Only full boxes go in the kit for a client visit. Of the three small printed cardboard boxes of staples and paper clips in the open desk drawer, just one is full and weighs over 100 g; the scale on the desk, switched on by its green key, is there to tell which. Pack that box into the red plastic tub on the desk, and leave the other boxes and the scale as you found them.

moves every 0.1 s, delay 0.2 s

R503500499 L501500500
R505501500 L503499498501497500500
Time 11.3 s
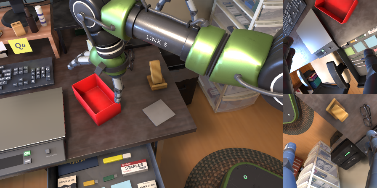C551 R527614424500600500413500550126t500425646i512574647m488574647e587528400 L468613352459588524576548456126t500575645i512426647m488426647e553554303

R508504502500501500500 L505497496502493501500
R512508504500502500500 L508494492504486502500
R515512507500503499500 L511490489506479503500t500499500i500501500m500501500
R518515509500503499500 L513487487508472503500t500498501i500502501m500502501
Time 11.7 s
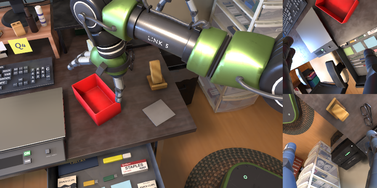C551 R529615425500600500414500551126t500425646i512574647m488574647e588531400 L469613351456587523578549462126t500575645i512426647m488426647e555556301

R521517511500503499500 L515485486510469503500t500492503i500506502m500506502
R523519512500504500500 L516485485512468503500t500495500i500505500m500505500
R524519513500505500500 L517485485513468503500t500496499
R524519514500505500500 L516486485514468503500t500494498i500506499m500506499
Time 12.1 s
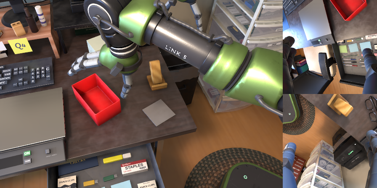C551 R535621429502600500416502554126t500425646i512574647m488574647e592534402 L473608347447583515584554496122t500570647i512431648m488431648e563564296

R524519514500505500500 L515486485515468503500t500495501i500504501m500504501
R525519514501504500500 L514486486517468502500t500498500i500502500m500502500
R524519514501504501500 L514486486518469500500t500495499i500504499m500504499
R524520514501505501500 L514485487519470499500t500491499i500509499m500509499
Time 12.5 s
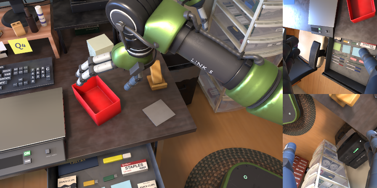C551 R542627434502600499419502559126t500425646i512574647m488574647e597541404 L478602342440579507576554537112t500565647i512435648m488435648e572570290

R523520514501505501500 L515485487519470497500t500490499i500510499m500510499
R522519514502505501500 L515485486519471496500t500489500i500511500m500511500
R523519514502505501500 L515485484520471495500t500498500i500502500m500502500
R522519514502505502500 L514486483520472494500t500490501i500507501m500507501
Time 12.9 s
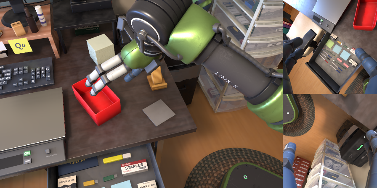C551 R550634439501600501423500563126t500425646i512574647m488574647e603546406 L482597337440580503557540571092t500555645i512445647m488445647e579573285

R522519513502505502500 L514486483521472493500t500496500i500504500m500504500
R520518512502504502500 L514486485520474493500t500489500i500511500m500511500
R518516511502504502500 L513487487519476492500t500497499i500511499m500511499
R515513510502503502500 L511489489516479493500t500496500i500504500m500504500
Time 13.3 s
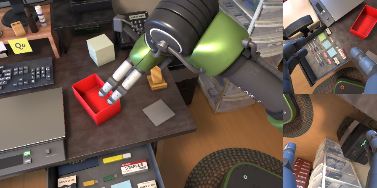C551 R557640444499600503427497568126t500425646i512574647m488574647e609550407 L487592332446584504532516593078t500547646i512452647m488452647e586576280

R513511508502503502500 L509491490514483493500t500496500i500505500m500505500
R510509505 L507494491511487495500t500493500i500504500m500504500
R508507503501502501500 L505495493508491496500t500488498i500509499m500509499
R506505502 L503497495505494498500t500497500i500502500m500502500
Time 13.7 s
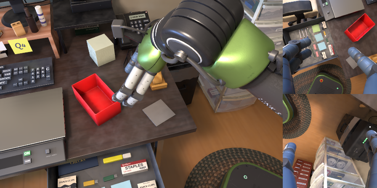C551 R562644447497600505429494570126t500425646i512574647m488574647e613553407 L490588328452587508511497599065t500542646i512459647m488459647e590577278

Lt500502500i500499500m500499500
hold
hold
hold
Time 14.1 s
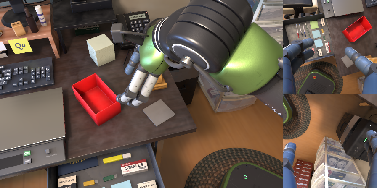C551 R563645447496600505430494571126t500425646i512574647m488574647e614554407 L491588327453588509506493600060t500539645i512461646m488461646e591577277

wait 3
L501501499
R501501499
hold
L502501499
hold
R501500499
hold
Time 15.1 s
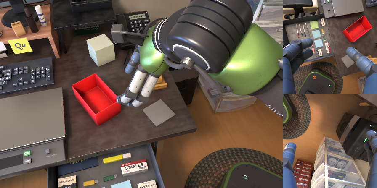C551 R563646447496600505430494571126t500425646i512574647m488574647e614554407 L491588327453588509506493600062t500540645i512461646m488461646e591577277

hold
R501503499e498501501 L500503499
R501508499e498506501 L500508499e496506501
R500514500e498512501 L500514499e496513501
R500519500e499518501 L501519499e497519501
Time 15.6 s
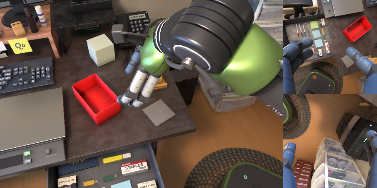C551 R563646447496600505430494571126t500425646i512574647m488574647e614555407 L491588327453588509506493600062t500540645i512461646m488461646e591578277

R500524500e498522501 L501524499e497523501
R501529500e497522502 L501529499e498525501
R501533499e495520504 L501533500e499526500
R501531500e496521503 L501531500e499526501
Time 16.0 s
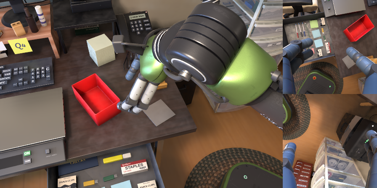C551 R563653447496600505430494571126t500425646i512574647m488574647e614562407 L491595327453588509506493600062t500540645i512461646m488461646e591585277

R501528499e498523502 L501528500e498526501
R501526499e499524501 L501526499e497525501
R501525499e499524500 L501525499e497525501
R500525499e499525500 L501525499e497525501
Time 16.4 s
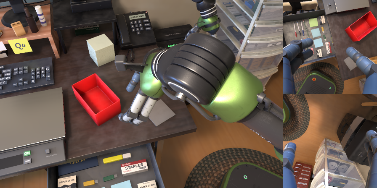C551 R563663447496600505430494571126t500425646i512574647m488574647e613570408 L491605327453588509506493600062t500540645i512461646m488461646e591594277

R500526500e499525500 L501526499e497526501
R500527500e499525501 L501527499e497526501
R501527500e499526501 L501527499e497526501
R501527500e499525501 L501527500e497526501
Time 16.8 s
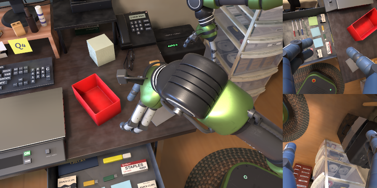C551 R563672447496600505430494571126t500425646i512574647m488574647e613578408 L491614327453588509506493600062t500540645i512461646m488461646e591603277

R501526499e500526500 L501526500e497526501
R501527499e499525501 L501527500e497525501
R501526499e499525500 L501526499e497525501
R500525500e499525500 L501525499e496525501
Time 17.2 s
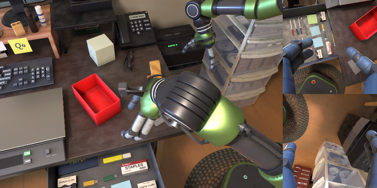C551 R563681447496600505430494571126t500425646i512574647m488574647e613587408 L491623327453588509506493600062t500540645i512461646m488461646e591612277

R500525500e500526500 L501525499e496525501
R500527500e499525501 L500527499e497526501
R501528499e499526500 L500527500e497526501
R501527500e499525501 L501527500e497526501
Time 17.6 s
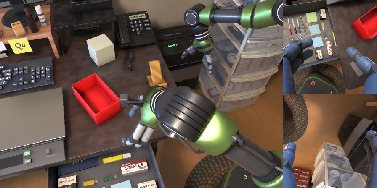C551 R563689447496600505430494571126t500425646i512574647m488574647e613596408 L491632327453588509506493600062t500540645i512461646m488461646e591621277

R501526500e499526500 L501526500e497525501
R500526500e499525500 L501526499e497525501
R500526499e499526500 L501526499e497526501
R500525499e500527499 L501525499e496526501
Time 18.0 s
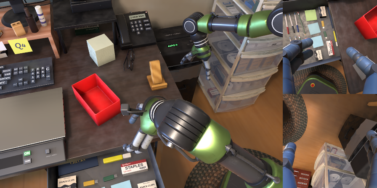C551 R563698447496600505430494571126t500425646i512574647m488574647e613605408 L491641327453588509506493600062t500540645i512461646m488461646e591629277

R501522499e502530498 L501522499e495525502
R501518500e503527497 L500518500e495522502
R501512500 L500512500
R500506500
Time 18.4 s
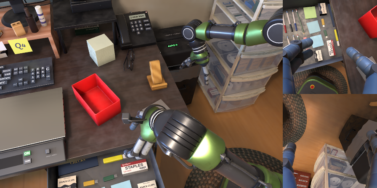C551 R563706447496600505430494571126t500425646i512574647m488574647e614615407 L491649327453588509506493600062t500540645i512461646m488461646e591638277

hold
hold
hold
L501501499
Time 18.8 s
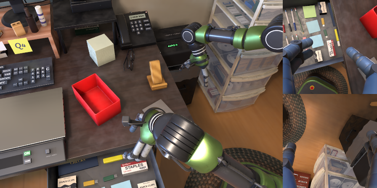C551 R563708447496600505430494571126t500425646i512574647m488574647e614616407 L491651327453588509506493600062t500540645i512461646m488461646e591640277

R500502500e500504500 L501502499e497503501
R501506500e500508500 L501506499e497507501
R501512500e500513500 L501511499e497512501
R501517500e500517500 L501517500e497516501
R500523500e499521501 L501523500e497521501
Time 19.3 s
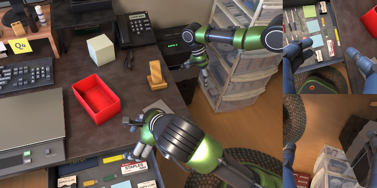C551 R563709447496600505430494571126t500425646i512574647m488574647e614618407 L491652327453588509506493600062t500540645i512461646m488461646e591642277

R500528500e498523501 L501528500e498525501
R500533500e496522503 L500533499e499527500
R500532500e496523503 L500532499e499527500
R500531499e497523502 L500532499e499527500
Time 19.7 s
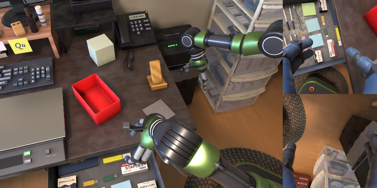C551 R563717447496600505430494571126t500425646i512574647m488574647e613626407 L491659327453588509506493600062t500540645i512461646m488461646e591650277

R501529499e498525501 L501529500e498526501
R501527499e500526500 L501527500e498525501
R501526500e499525500 L501526500e497525501
R500526500e500526500 L501525499e497525501
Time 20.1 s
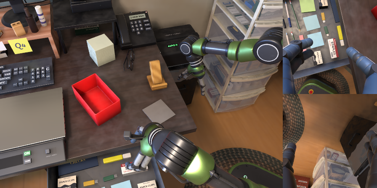C551 R563728447496600505430494571126t500425646i512574647m488574647e613634408 L491670327453588509506493600062t500540645i512461646m488461646e591659277

R500527500e499526500 L501527499e497526501
R500528500e499526501 L501528499e497527501
R500527500e500527500 L500527500e497527501
R500528500e500527500 L500527500e497526501
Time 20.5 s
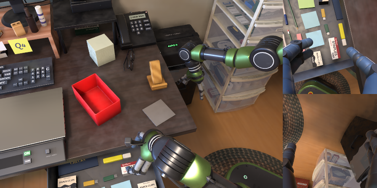C551 R563737447496600505430494571126t500425646i512574647m488574647e613643408 L491679327453588509506493600062t500540645i512461646m488461646e591668277

R501528500e500527500 L500528500e497526501
R501527499e500527500 L501527499e498526501
R500527500e500526500 L501527499e498526501
R500527500e500527500 L501527499e497526501
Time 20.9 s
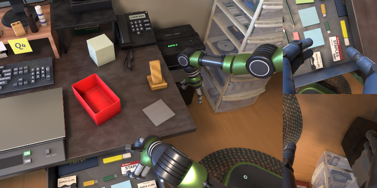C551 R563746447496600505430494571126t500425646i512574647m488574647e613652408 L491688327453588509506493600062t500540645i512461646m488461646e591677277

R500528500e499526501 L501528500e498527501
R500527500e500527500 L501527500e497526501
R500527500e500527500 L501527500e497526501
R500527500e500527500 L500527499e497526501
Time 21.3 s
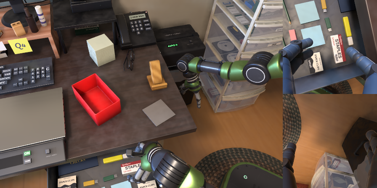C551 R563755447496600505430494571126t500425646i512574647m488574647e613661408 L491697327453588509506493600062t500540645i512461646m488461646e591686277

R501527499e500527500 L500527499e497526501
R500526499e500526500 L500526499e497525501
R500525500e501527499 L501525500e497525501
R500522500e503530497 L501521500e495525502
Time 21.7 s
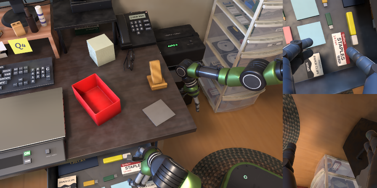C551 R563764447496600505430494571126t500425646i512574647m488574647e613671408 L491706327453588509506493600062t500540645i512461646m488461646e591695277

R500517500e504526497 L501516500e495521502
R500511500 L500510500
R500505500
hold
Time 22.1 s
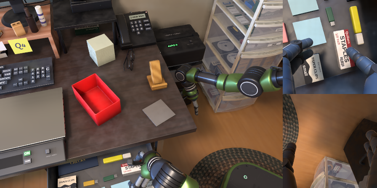C551 R563771447496600505430494571126t500425646i512574647m488574647e614680407 L491713327453588509506493600062t500540645i512461646m488461646e591703277

hold
hold
hold
L497507508
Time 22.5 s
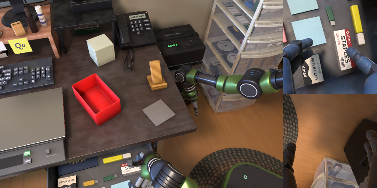C551 R563771447496600505430494571126t500425646i512574647m488574647e614679407 L491713327453588509506493600062t500540645i512461646m488461646e591703277

L493512517
L490517524
L490519525
L493520519
L496521513
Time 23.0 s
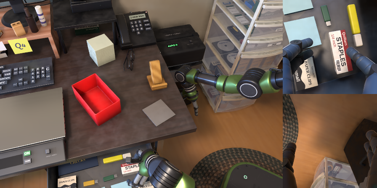C551 R563771447496600505430494571126t500425646i512574647m488574647e614679407 L489717333453588509506493600062t500540645i512461646m488461646e588702279

L499520507
L500518504
L501513502
hold
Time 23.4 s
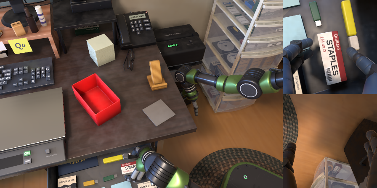C551 R563771447496600505430494571126t500425646i512574647m488574647e614679407 L487724337453588509506493600062t500540645i512461646m488461646e588702280

hold
L501502499500499500500t500496500i500504500m500504500
Lt500488500i500512500m500512500
Lt500488500
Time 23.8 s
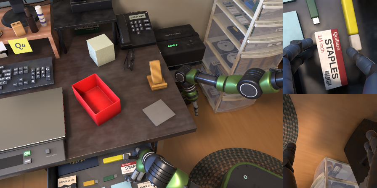C551 R563771447496600505430494571126t500425646i512574647m488574647e614679407 L487726338453588509506493600062t500540645i512461646m488461646e588702280

Lt500488500i500512500m500512500
L500501500t500488500i500504500m500512500
Lt500499500i500501500m500508500
Lt500493498i500507498m500503499
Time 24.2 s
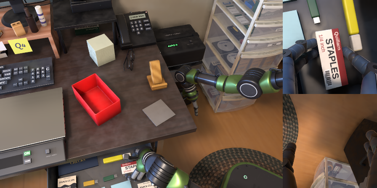C551 R563771447496600505430494571126t500425646i512574647m488574647e614679407 L487726338453588508505493600042t500530646i512470647m488472646e589702280

Lt500486495i500514497m500508497
Lt500479493i500518496m500512496
Lt500481493i500517496
Lt500481493i500518495m500514496
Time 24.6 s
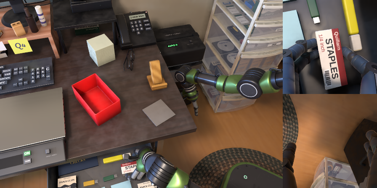C551 R563771447496600505430494571126t500425646i512574647m488574647e614679407 L487726338453588508505493600039t500528645i512470647m488474646e589702280

Lt500481494i500519495
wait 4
L500501500
hold
hold
L502493493
L504485484
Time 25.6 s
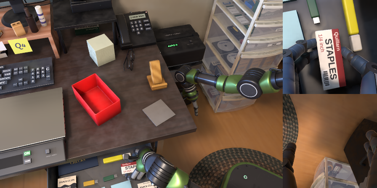C551 R563771447496600505430494571126t500425646i512574647m488574647e614679407 L487726338453588508505493600038t500527645i512470647m488474646e589702280

L508476471
L510471463
L500466463
L487462469
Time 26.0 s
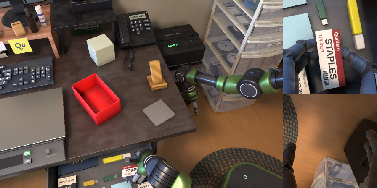C551 R563771447496600505430494571126t500425646i512574647m488574647e614679407 L489720330452588509505493600038t500527645i512470647m488474646e591703278

L470459481501499501500
L458458490501498501500
L451458495502497501500
L447457496502496501500
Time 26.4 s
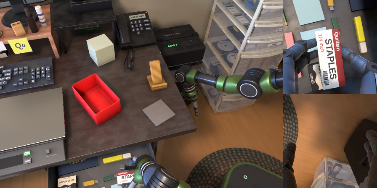C551 R563771447496600505430494571126t500425646i512574647m488574647e614679407 L481707322452587509504492600038t500527645i512470647m488474646e582700278

L447457498504495501500
L446456499505494501500
L447458500508493501500
L447459501509492501500
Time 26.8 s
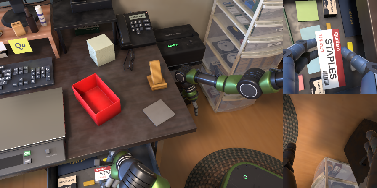C551 R563771447496600505430494571126t500425646i512574647m488574647e614679407 L463692321451586510499488599038t500527645i512470647m488474646e563692281

L446462502512490501500
L445464504514488500500
L446469507517487499500
L449474510518486498500
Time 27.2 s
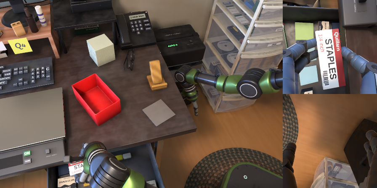C551 R563771447496600505430494571126t500425646i512574647m488574647e614679407 L444679322449585515488476596038t500527645i512470647m488474646e547682283

L454480513519487497500
L458484515519487497500
L460487516519488496500
L461487515519487495500
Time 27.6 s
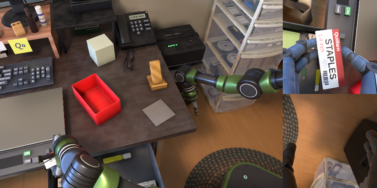C551 R563771447496600505430494571126t500425646i512574647m488574647e614679407 L427671326450583525472457586038t500527645i512470647m488474646e537671283

L463488514519487494500
L465489513518487494500
L469492512517488495500t500483495m500515496
L475494511515490495500
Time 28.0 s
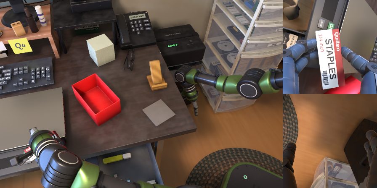C551 R563772447496600505430494571126t500425646i512574647m488574647e614680407 L414667331451580535457443570037t500527645i512470647m488474646e530661285

L482496508512492496500
L488497506508494497500
L494498503505496499500
hold
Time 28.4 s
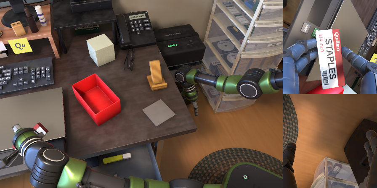C551 R563772447496600505430494571126t500425646i512574647m488574647e614680407 L406665334451577542447436556037t500527645i512470647m488474646e526654286

hold
hold
hold
hold
L502499500
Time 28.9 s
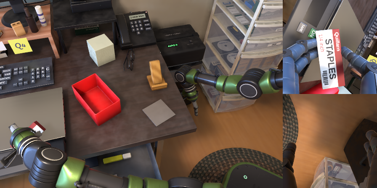C551 R563772447496600505430494571126t500425646i512574647m488574647e614680407 L405665335451576543446435553037t500527645i512470647m488474646e525654286

hold
hold
L502499500
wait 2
L503505502
L504510503
L504514504
L503514503
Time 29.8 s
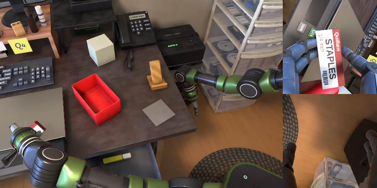C551 R563771447496600505430494571126t500425646i512574647m488574647e614680407 L405666335451576543446435553037t500527645i512470647m488474646e526655286

L503511502
L502508501
hold
L501501500
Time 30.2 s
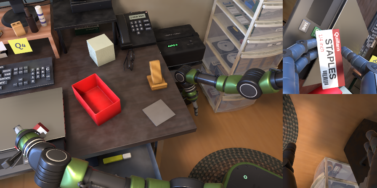C551 R563772447496600505430494571126t500425646i512574647m488574647e614680407 L406670336451576543446435553037t500527645i512470647m488474646e527656287

L502495498
L503489497
L503484496
L502483496
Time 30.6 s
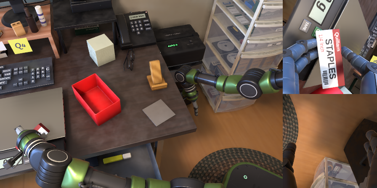C551 R563772447496600505430494571126t500425646i512574647m488574647e614680407 L406670336451576543446435553037t500527645i512470647m488474646e527656287

L501487497
L501493498
hold
hold
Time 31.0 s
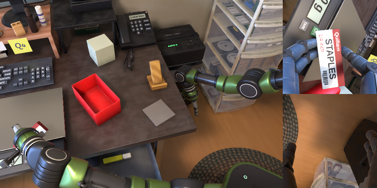C551 R563771447496600505430494571126t500425646i512574647m488574647e614680407 L407665335451576543446435553037t500527645i512470647m488474646e527656286

hold
L503499503496502500500
L505498506492505501500
L508496509488508502500
L510497510485510503500
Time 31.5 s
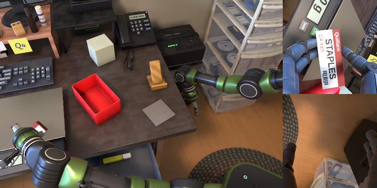C551 R563771447496600505430494571126t500425646i512574647m488574647e614680407 L407665335451577542447436555037t500527645i512470647m488474646e526655287

L510497512483511503500
L511498513482512503500
L511499513481512502500
L512500513481513502500
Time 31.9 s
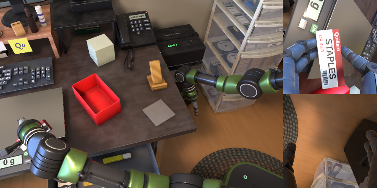C551 R563771447496600505430494571126t500425646i512574647m488574647e614680407 L409664339453582533456446572037t500527645i512470647m488474646e525652290

L511499514482513503500
L511500514482513503500
L511501514482513503500
L511501514482513503500
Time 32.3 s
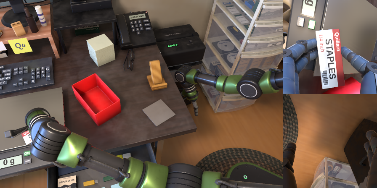C551 R563772447496600505430494571126t500425646i512574647m488574647e614680407 L413665343454586521469462587037t500527645i512470647m488474646e524648294

L512503514483513502500
L512504514484513502500t500484496m500515495
L511507512487511501500
L510509509491509500500
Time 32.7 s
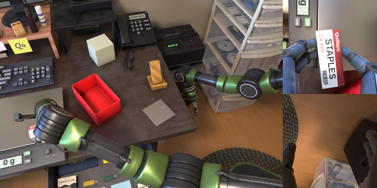C551 R563772447496600505430494571126t500425646i512574647m488574647e614680407 L416665348454588510485481597037t500527645i512470647m488474646e524644299

L506512505495505500500
L504513501t500487497i500514497m500511497
L502510499499501500500t500495499i500505499m500504499
Lt500501500i500499500m500499500
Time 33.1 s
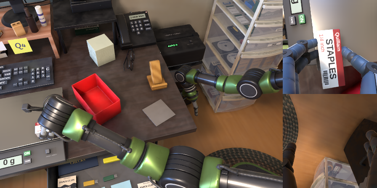C551 R563772447496600505430494571126t500425646i512574647m488574647e614680407 L419669351454589505494491599037t500528645i512471647m488475646e525643301

Lt500502500i500498500m500498500
Lt500503500i500497500m500496500
Lt500504500i500496500m500496500
L501501500t500511500i500491500m500489500
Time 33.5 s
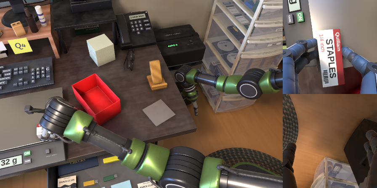C551 R563772447496600505430494571126t500425646i512574647m488574647e614680407 L419671351454589505495492600042t500530645i512469647m488473646e525643301

Lt500509500i500493500
hold
Lm500496500
Li500499500
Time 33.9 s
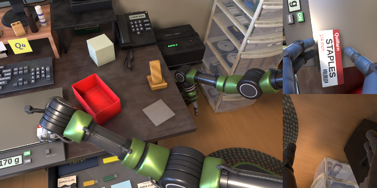C551 R563772447496600505430494571126t500425646i512574647m488574647e614680407 L419671351454589505495492600059t500539645i512462647m488463646e525643301

L502498499
L502497499
L501497499
hold
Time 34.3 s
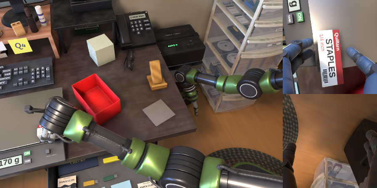C551 R563772447496600505430494571126t500425646i512574647m488574647e614680407 L419670351454589505495492600062t500540645i512461647m488461646e525643301

hold
hold
L503488500
L504478500498502502500
L504475499494508506500
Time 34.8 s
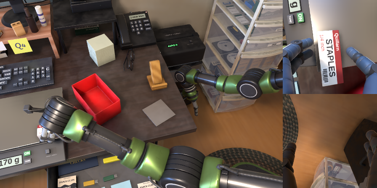C551 R563772447496600505430494571126t500425646i512574647m488574647e614680407 L419670351454589505495492600062t500540645i512461647m488461646e525643301

L502480497488516510500
L501486495481524514500
L500487494477529517500
L500488492475533519500
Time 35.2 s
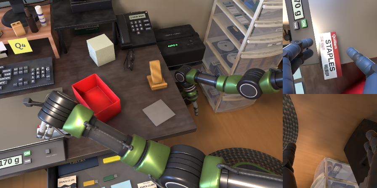C551 R563772447496600505430494571126t500425646i512574647m488574647e614680407 L419662350448585503506500600062t500540645i512461647m488461646e525642302

L499489491474535519500
L499489490474536518500
L500490491474536518500t500501500i500499500m500499500
L501490490475537517500
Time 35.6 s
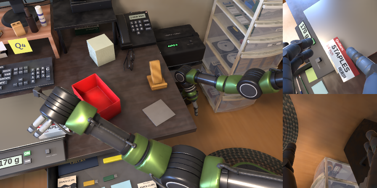C551 R563772447496600505430494571126t500425646i512574647m488574647e614680407 L418658348431572503539534586062t500540645i512461647m488461646e525644302

L501491490476538517500t500504500i500496500m500496500
L501491489477539516500
L500494490478540516500t500504500i500496500m500496500
L500496491478540515500t500504500i500495500m500496500
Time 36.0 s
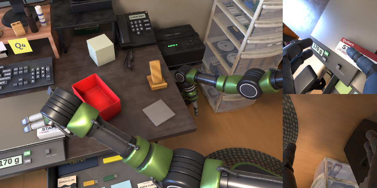C551 R563772447496600505430494571126t500425646i512574647m488574647e614680407 L418654345421560517559564548065t500542645i512459647m488459646e526646300

L500499493479540515500m500496500
L501501494479541515500t500505500i500495500m500494500
L501502495480541515500m500496500
L501503496480541515500t500506500i500494500m500494500
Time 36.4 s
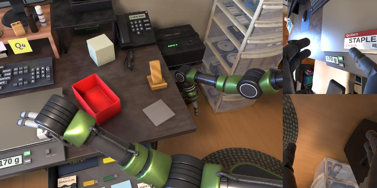C551 R563772447496600505430494571126t500425646i512574647m488574647e614680407 L418653342425552539557582501074t500546645i512455647m488455646e524646296

L501504496481541517500t500504500i500496500m500497500
L502506496481541518500t500506500i500494500m500494500
L502507496481540519500t500503500m500496500
L503507496480539520500t500506500i500494500m500493500
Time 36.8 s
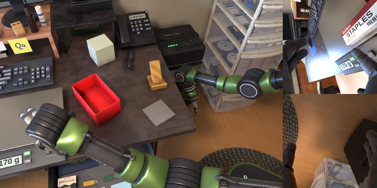C551 R563772447496600505430494571126t500425646i512574647m488574647e614680407 L418654342440551561531586459085t500552645i512449647m488450646e523645293

L503507497480539520500t500504500i500496500m500496500
L504507499478539520500t500507500i500494500m500494500
L504507500477538519500t500504500i500496500
L505507501476538518500t500506500i500494500m500494500
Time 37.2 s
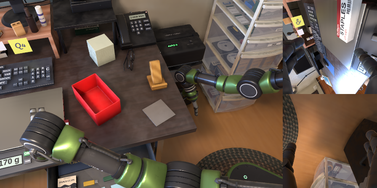C551 R563771447496600505430494571126t500425646i512574647m488574647e614680407 L419656341459555573487575435096t500557645i512444647m488444647e522644292

L505507501475537517500
L507506502473536517500t500506500i500494500m500494500
L508506502472535516500
L508505502472533515500t500506500i500494500m500494500
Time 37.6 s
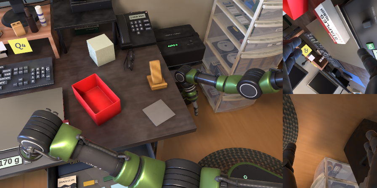C551 R563771447496600505430494571126t500425646i512574647m488574647e614680407 L420659341479569569443548434108t500563646i512438647m488438647e521641294

L507504502473530513500
L506504501475526512500t500505500i500494500m500494500
L505504501478523510500t500504500
L505504501482519508500
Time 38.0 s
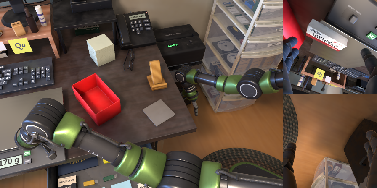C551 R563772447496600505430494571126t500425646i512574647m488574647e614680407 L423661341489586549414517451121t500570645i512432647m488431647e522640298

L504503501485515506500
L503503501489511504500
L502502500492508503500
hold
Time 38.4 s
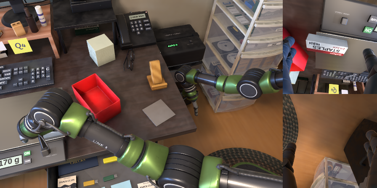C551 R563772447496600505430494571126t500425646i512574647m488574647e614680407 L424662341490594532405500470126t500573645i512428647m488428646e524640301

L502501499498502501500
hold
hold
hold
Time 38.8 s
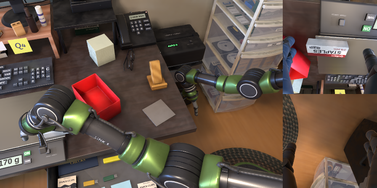C551 R563772447496600505430494571126t500425646i512574647m488574647e614680407 L424663341489596528403496475126t500573645i512428647m488428647e524640302

L500505509500501500500
L498511517
L497517524
L497521524
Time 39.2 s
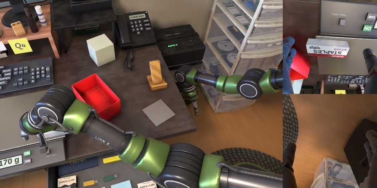C551 R563771447496600505430494571126t500425646i512574647m488574647e614680407 L424664343490596528403496476126t500573645i512428647m488428647e524639303

L498520522
L498517517
L500511511
L500505505
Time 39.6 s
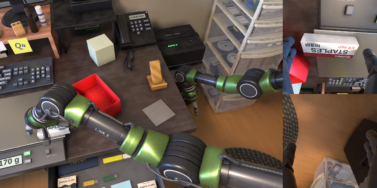C551 R563772447496600505430494571126t500425646i512574647m488574647e614680407 L422671351490596527403497476126t500573645i512428647m488428647e524634307

hold
Lt500496500i500503500m500504500
Lt500488500i500511500m500512500
Lt500488500i500511500m500512500
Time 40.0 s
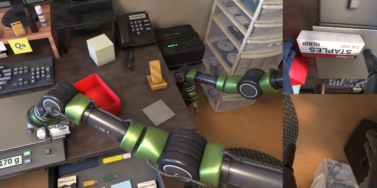C551 R563772447496600505430494571126t500425646i512574647m488574647e614680407 L422672353490596528403496476126t500573646i512429647m488429647e524632307

Lt500489500i500510500m500511500
Lt500489500i500510500m500511500
Lt500501500i500510500m500512500
Lt500496501i500501500m500503501
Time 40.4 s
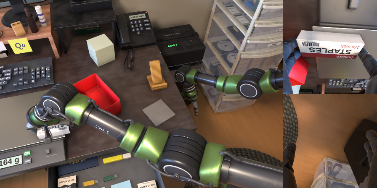C551 R563772447496600505430494571126t500425646i512574647m488574647e614680407 L422672353490596528403496476102t500560645i512441647m488441647e524633307

Lt500485501i500507501m500509501
Lt500471501i500512502m500513502
Lt500470500i500518501m500519501
Li500521501m500523501
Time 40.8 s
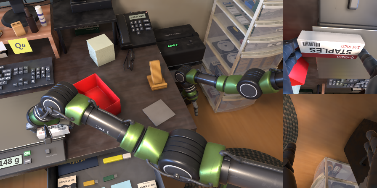C551 R563772447496600505430494571126t500425646i512574647m488574647e614680407 L422672353490596528403496476100t500559645i512441647m488442647e524633307

Li500523501m500525501
hold
L502495499
L501487498501499500500
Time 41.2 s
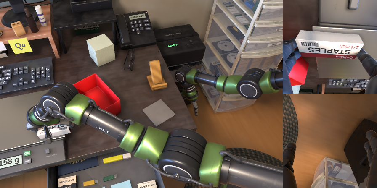C551 R563772447496600505430494571126t500425646i512574647m488574647e614680407 L422672353490596528403497476099t500557645i512441647m488441647e524632307

L499482495503495500500
L494482491507490500500
L491487488511485500500
L489492487513483500500
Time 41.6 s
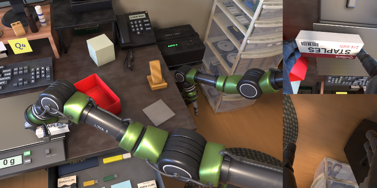C551 R563772447496600505430494571126t500425646i512574647m488574647e614680407 L421668352489595530404498471099t500557645i512441647m488441647e523631307

L489495488514483499500
L489497488514483498500
L490497488514483498500
L490498489514483498500
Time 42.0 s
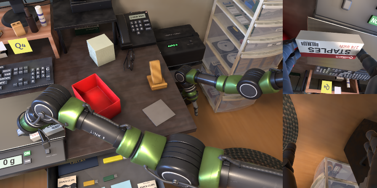C551 R563772447496600505430494571126t500425646i512574647m488574647e614680407 L416666348482589542412505453099t500557645i512441647m488441647e522632303

L490498489515483498500
L491498489515483497500
L492498489515483497500
L492498489515483497500
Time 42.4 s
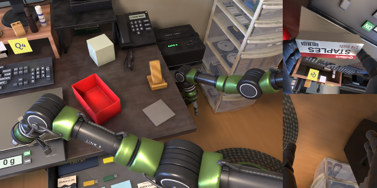C551 R563772447496600505430494571126t500425646i512574647m488574647e614680407 L412665345475581552423517438099t500557645i512441647m488441647e521633300

L492499490515483497500
L492498491515484497500
L492498491514484497500
L493498490513485497500
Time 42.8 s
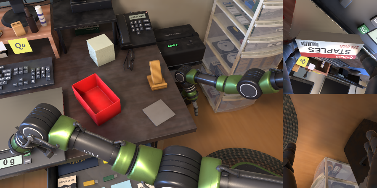C551 R563772447496600505430494571126t500425646i512574647m488574647e614680407 L409664342467572560438531428099t500557645i512441647m488441647e520634297

L494498491511488497500
L496498494508491498500
L498499496505494499500
L500499498
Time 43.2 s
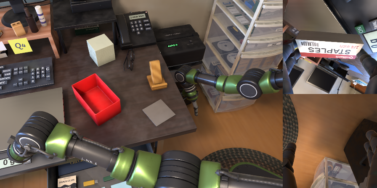C551 R563772447496600505430494571126t500425646i512574647m488574647e614680407 L406663339460565564450543425099t500557645i512441647m488441647e520635294

hold
hold
hold
L500505502
L499510505
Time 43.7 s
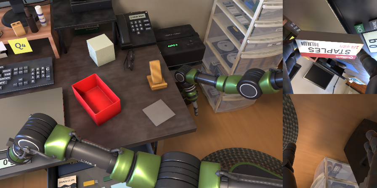C551 R563772447496600505430494571126t500425646i512574647m488574647e614680407 L405663339458564564453545424099t500557645i512441647m488441647e520635294

L500514506
L501513505
L503511503
L503507502
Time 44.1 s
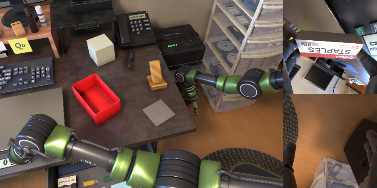C551 R563772447496600505430494571126t500425646i512574647m488574647e614680407 L404667340458564564453545424099t500557645i512441647m488441647e519633295

L503504501
hold
L503496499
L503490497
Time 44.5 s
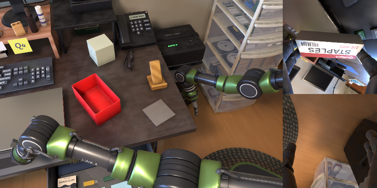C551 R563771447496600505430494571126t500425646i512574647m488574647e614680407 L405669341458564564453545424099t500557645i512441647m488441647e520634295

L503484495
L502481494
L502486496501500500500
L502492498
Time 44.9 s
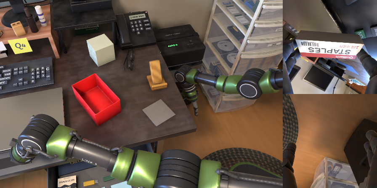C551 R563772447496600505430494571126t500425646i512574647m488574647e614680407 L405666340458564564453545424099t500557645i512441647m488441647e520634295

hold
L502499499
hold
hold
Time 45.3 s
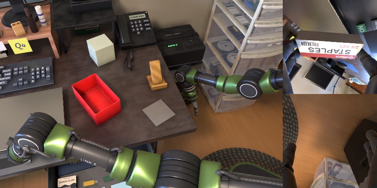C551 R563772447496600505430494571126t500425646i512574647m488574647e614680407 L405663339458564565453546425099t500557645i512441647m488441647e519634294

L503496502502496498500
L504493505505491496500
L506488511508485492500
L509486515511479489500
L511486519515473486500
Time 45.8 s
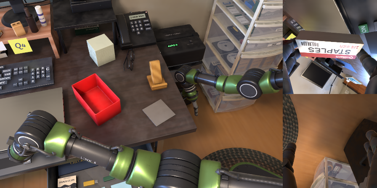C551 R563772447496600505430494571126t500425646i512574647m488574647e614680407 L405662341455563564461551423099t500557645i512441647m488441647e520633295

L512488520517469485500
L513489521519468485500
L513491520519467485500
L513494520520466486500
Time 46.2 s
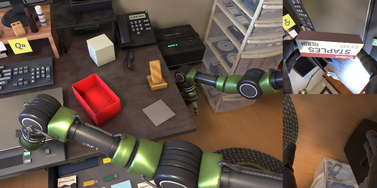C551 R563772447496600505430494571126t500425646i512574647m488574647e614680407 L408657348445559558497569428099t500557645i512441647m488441647e520630300

L513495519519466486500
L513496519519466487500
L513497519518465488500m500523500
L513498518518464489500
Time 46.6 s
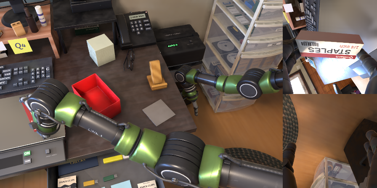C551 R563772447496600505430494571126t500425646i512574647m488574647e614680407 L412655354433557547535580452099t500557645i512441647m488442647e522629305

L513498518518464490500
L514498518518464491500
L514497520518464492500
L514497520518464493500
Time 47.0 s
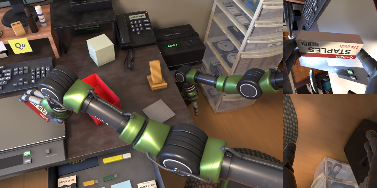C551 R563772447496600505430494571126t500425646i512574647m488574647e614680407 L415654360424558528558581489098t500557645i512441647m488442647e524629310

L514497520519464494500
L514497519520464494500
L515497519521464494500
L515496519522465493500
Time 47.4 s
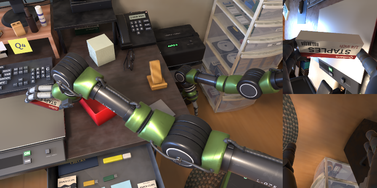C551 R563772447496600505430494571126t500425646i512574647m488574647e614680407 L419654367421561507559574532098t500557645i512441647m488442647e527628316

L517497521522466492500
L518497520523467491500
L520498519523468489500
L521499516524468487500
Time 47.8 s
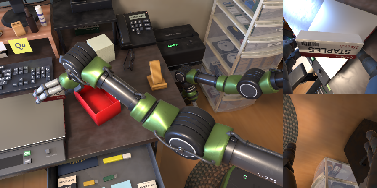C551 R563772447496600505430494571126t500425646i512574647m488574647e614680407 L424653374427568492544556571098t500557645i512442647m488442647e529626321

L521499514523469486500
L523500514523470484500
L525502515522470482500
L527503515521470481500
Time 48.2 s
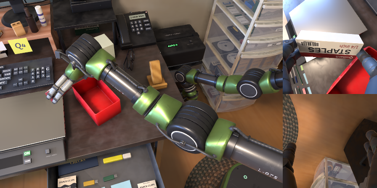C551 R563772447496600505430494571126t500425646i512574647m488574647e614680407 L431653380443581488519528594098t500557645i512442647m488442647e530624323

L528504515520470480500
L528505514519470478500
L528506513518471477500
L527507512517471476500
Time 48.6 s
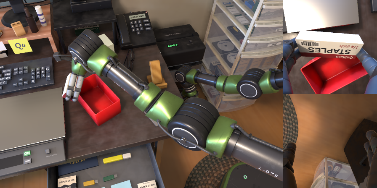C551 R563772447496600505430494571126t500425646i512574647m488574647e614680407 L441654385468595493487503599098t500557645i512442647m488442647e531623324

L525509511515473476500
L523510510513475477500
L521509509512478479500
L518508507510482482500
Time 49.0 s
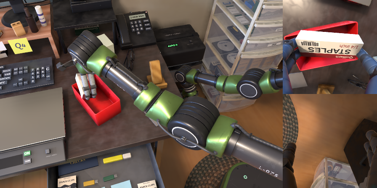C551 R563772447496600505430494571126t500425646i512574647m488574647e614680407 L450657390496600505455494589098t500557645i512442647m488442647e530621323

L515507505508485485500
L512505503506489489500
L510504501504492492500
hold
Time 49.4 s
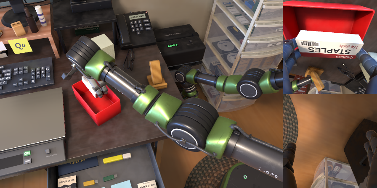C551 R563772447496600505430494571126t500425646i512574647m488574647e614680407 L455660393513598517438495578098t500557645i512442647m488442647e530623323

L504501499501498498500
hold
hold
hold
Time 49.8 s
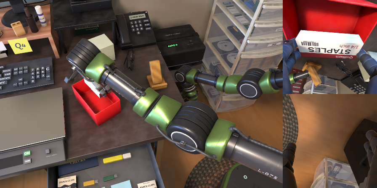C551 R563772447496600505430494571126t500425646i512574647m488574647e614680407 L456661393517597519435496576098t500557645i512442647m488442647e530625322

hold
hold
L503500497
hold
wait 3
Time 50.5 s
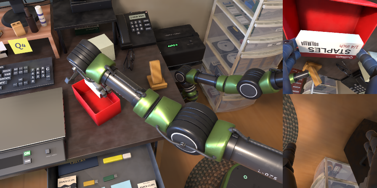C551 R563772447496600505430494571126t500425646i512574647m488574647e614680407 L457661393517597519435496576098t500557645i512442647m488442647e530626322

L501509498
L500519498
L500531498
L500537498
L500537497500500500500
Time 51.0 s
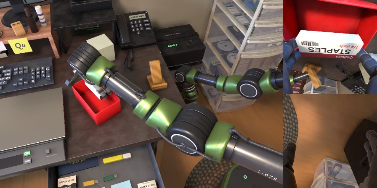C551 R563772447496600505430494571126t500425646i512574647m488574647e614680407 L456666393517597519435496576098t500557645i512442647m488442647e530628322

L501534496
L502527496
L503521497
L502516498
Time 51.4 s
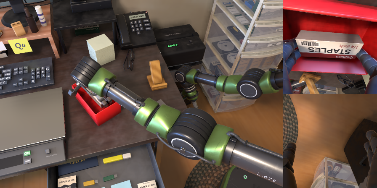C551 R563772447496600505430494571126t500425646i512574647m488574647e614680407 L456678392517597519435497576098t500557645i512442647m488442647e531632321

L502514499t500480501i500516501m500517501
L502510499t500493501i500505501m500506501
Lt500501500i500499500m500499500
Lt500502500i500498500m500498500
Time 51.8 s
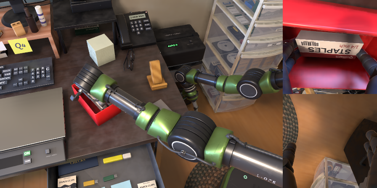C551 R563772447496600505430494571126t500425646i512574647m488574647e614680407 L456683392517597519435497576099t500558645i512441647m488441647e531633321

Lt500503500i500497500m500497500
Lt500504500i500496500m500496500
Lt500508500i500494500m500494500
Lt500506500i500497500m500496500
Lm500498500
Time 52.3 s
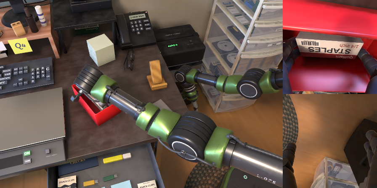C551 R563772447496600505430494571126t500425646i512574647m488574647e614680407 L456683392517597519435497576110t500563645i512436647m488436647e531634321

hold
Lt500499500
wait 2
L501488499
L501474499
L501458499
L503450499
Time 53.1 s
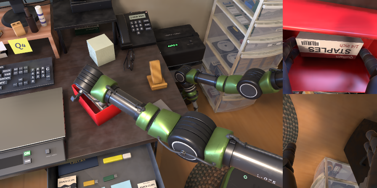C551 R563772447496600505430494571126t500425646i512574647m488574647e614680407 L456682392517597519435497576115t500566645i512434647m488434646e531633321

L503444497501501503500
L502442496502503507500
L500442494502505511500
L498442494503507514500
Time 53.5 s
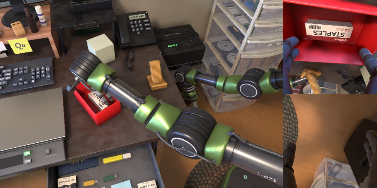C551 R563772447496600505430494571126t500425646i512574647m488574647e614680407 L456664392515597520435495576115t500566645i512435647m488434646e531631321

L498446496503507514500
L498453498503506512500
L500464498502505509500
L501474498502503507500
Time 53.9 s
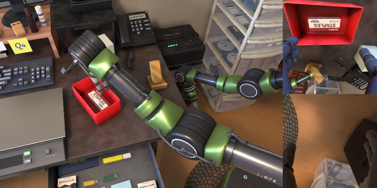C551 R563772447496600505430494571126t500425646i512574647m488574647e614680407 L455645391501598522443483580115t500566645i512435647m488434646e531631321

L502486498501502504500
hold
L501499499
hold
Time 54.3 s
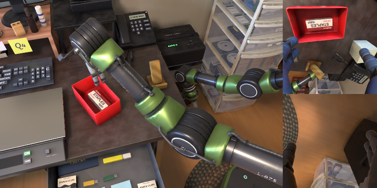C551 R563772447496600505430494571126t500425646i512574647m488574647e614680407 L455637390494597524447477582115t500566645i512435647m488434646e530630321

hold
hold
hold
L500500499
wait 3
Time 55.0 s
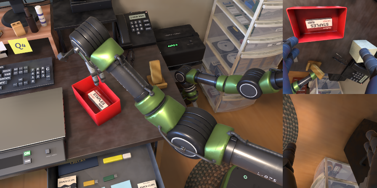C551 R563772447496600505430494571126t500425646i512574647m488574647e614680407 L454636391495597524447477582115t500566645i512435647m488434646e530629321

hold
hold
hold
hold
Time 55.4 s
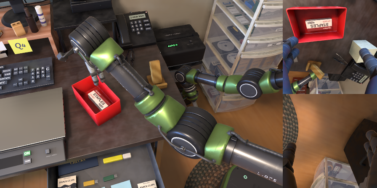C551 R563772447496600505430494571126t500425646i512574647m488574647e614680407 L454636391495597524447477582115t500566645i512435647m488434646e530629321

hold
hold
hold
hold
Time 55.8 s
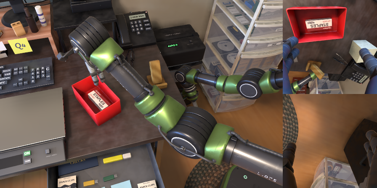C551 R563772447496600505430494571126t500425646i512574647m488574647e614680407 L454636391495597524447477582115t500566645i512435647m488434646e530629321

done
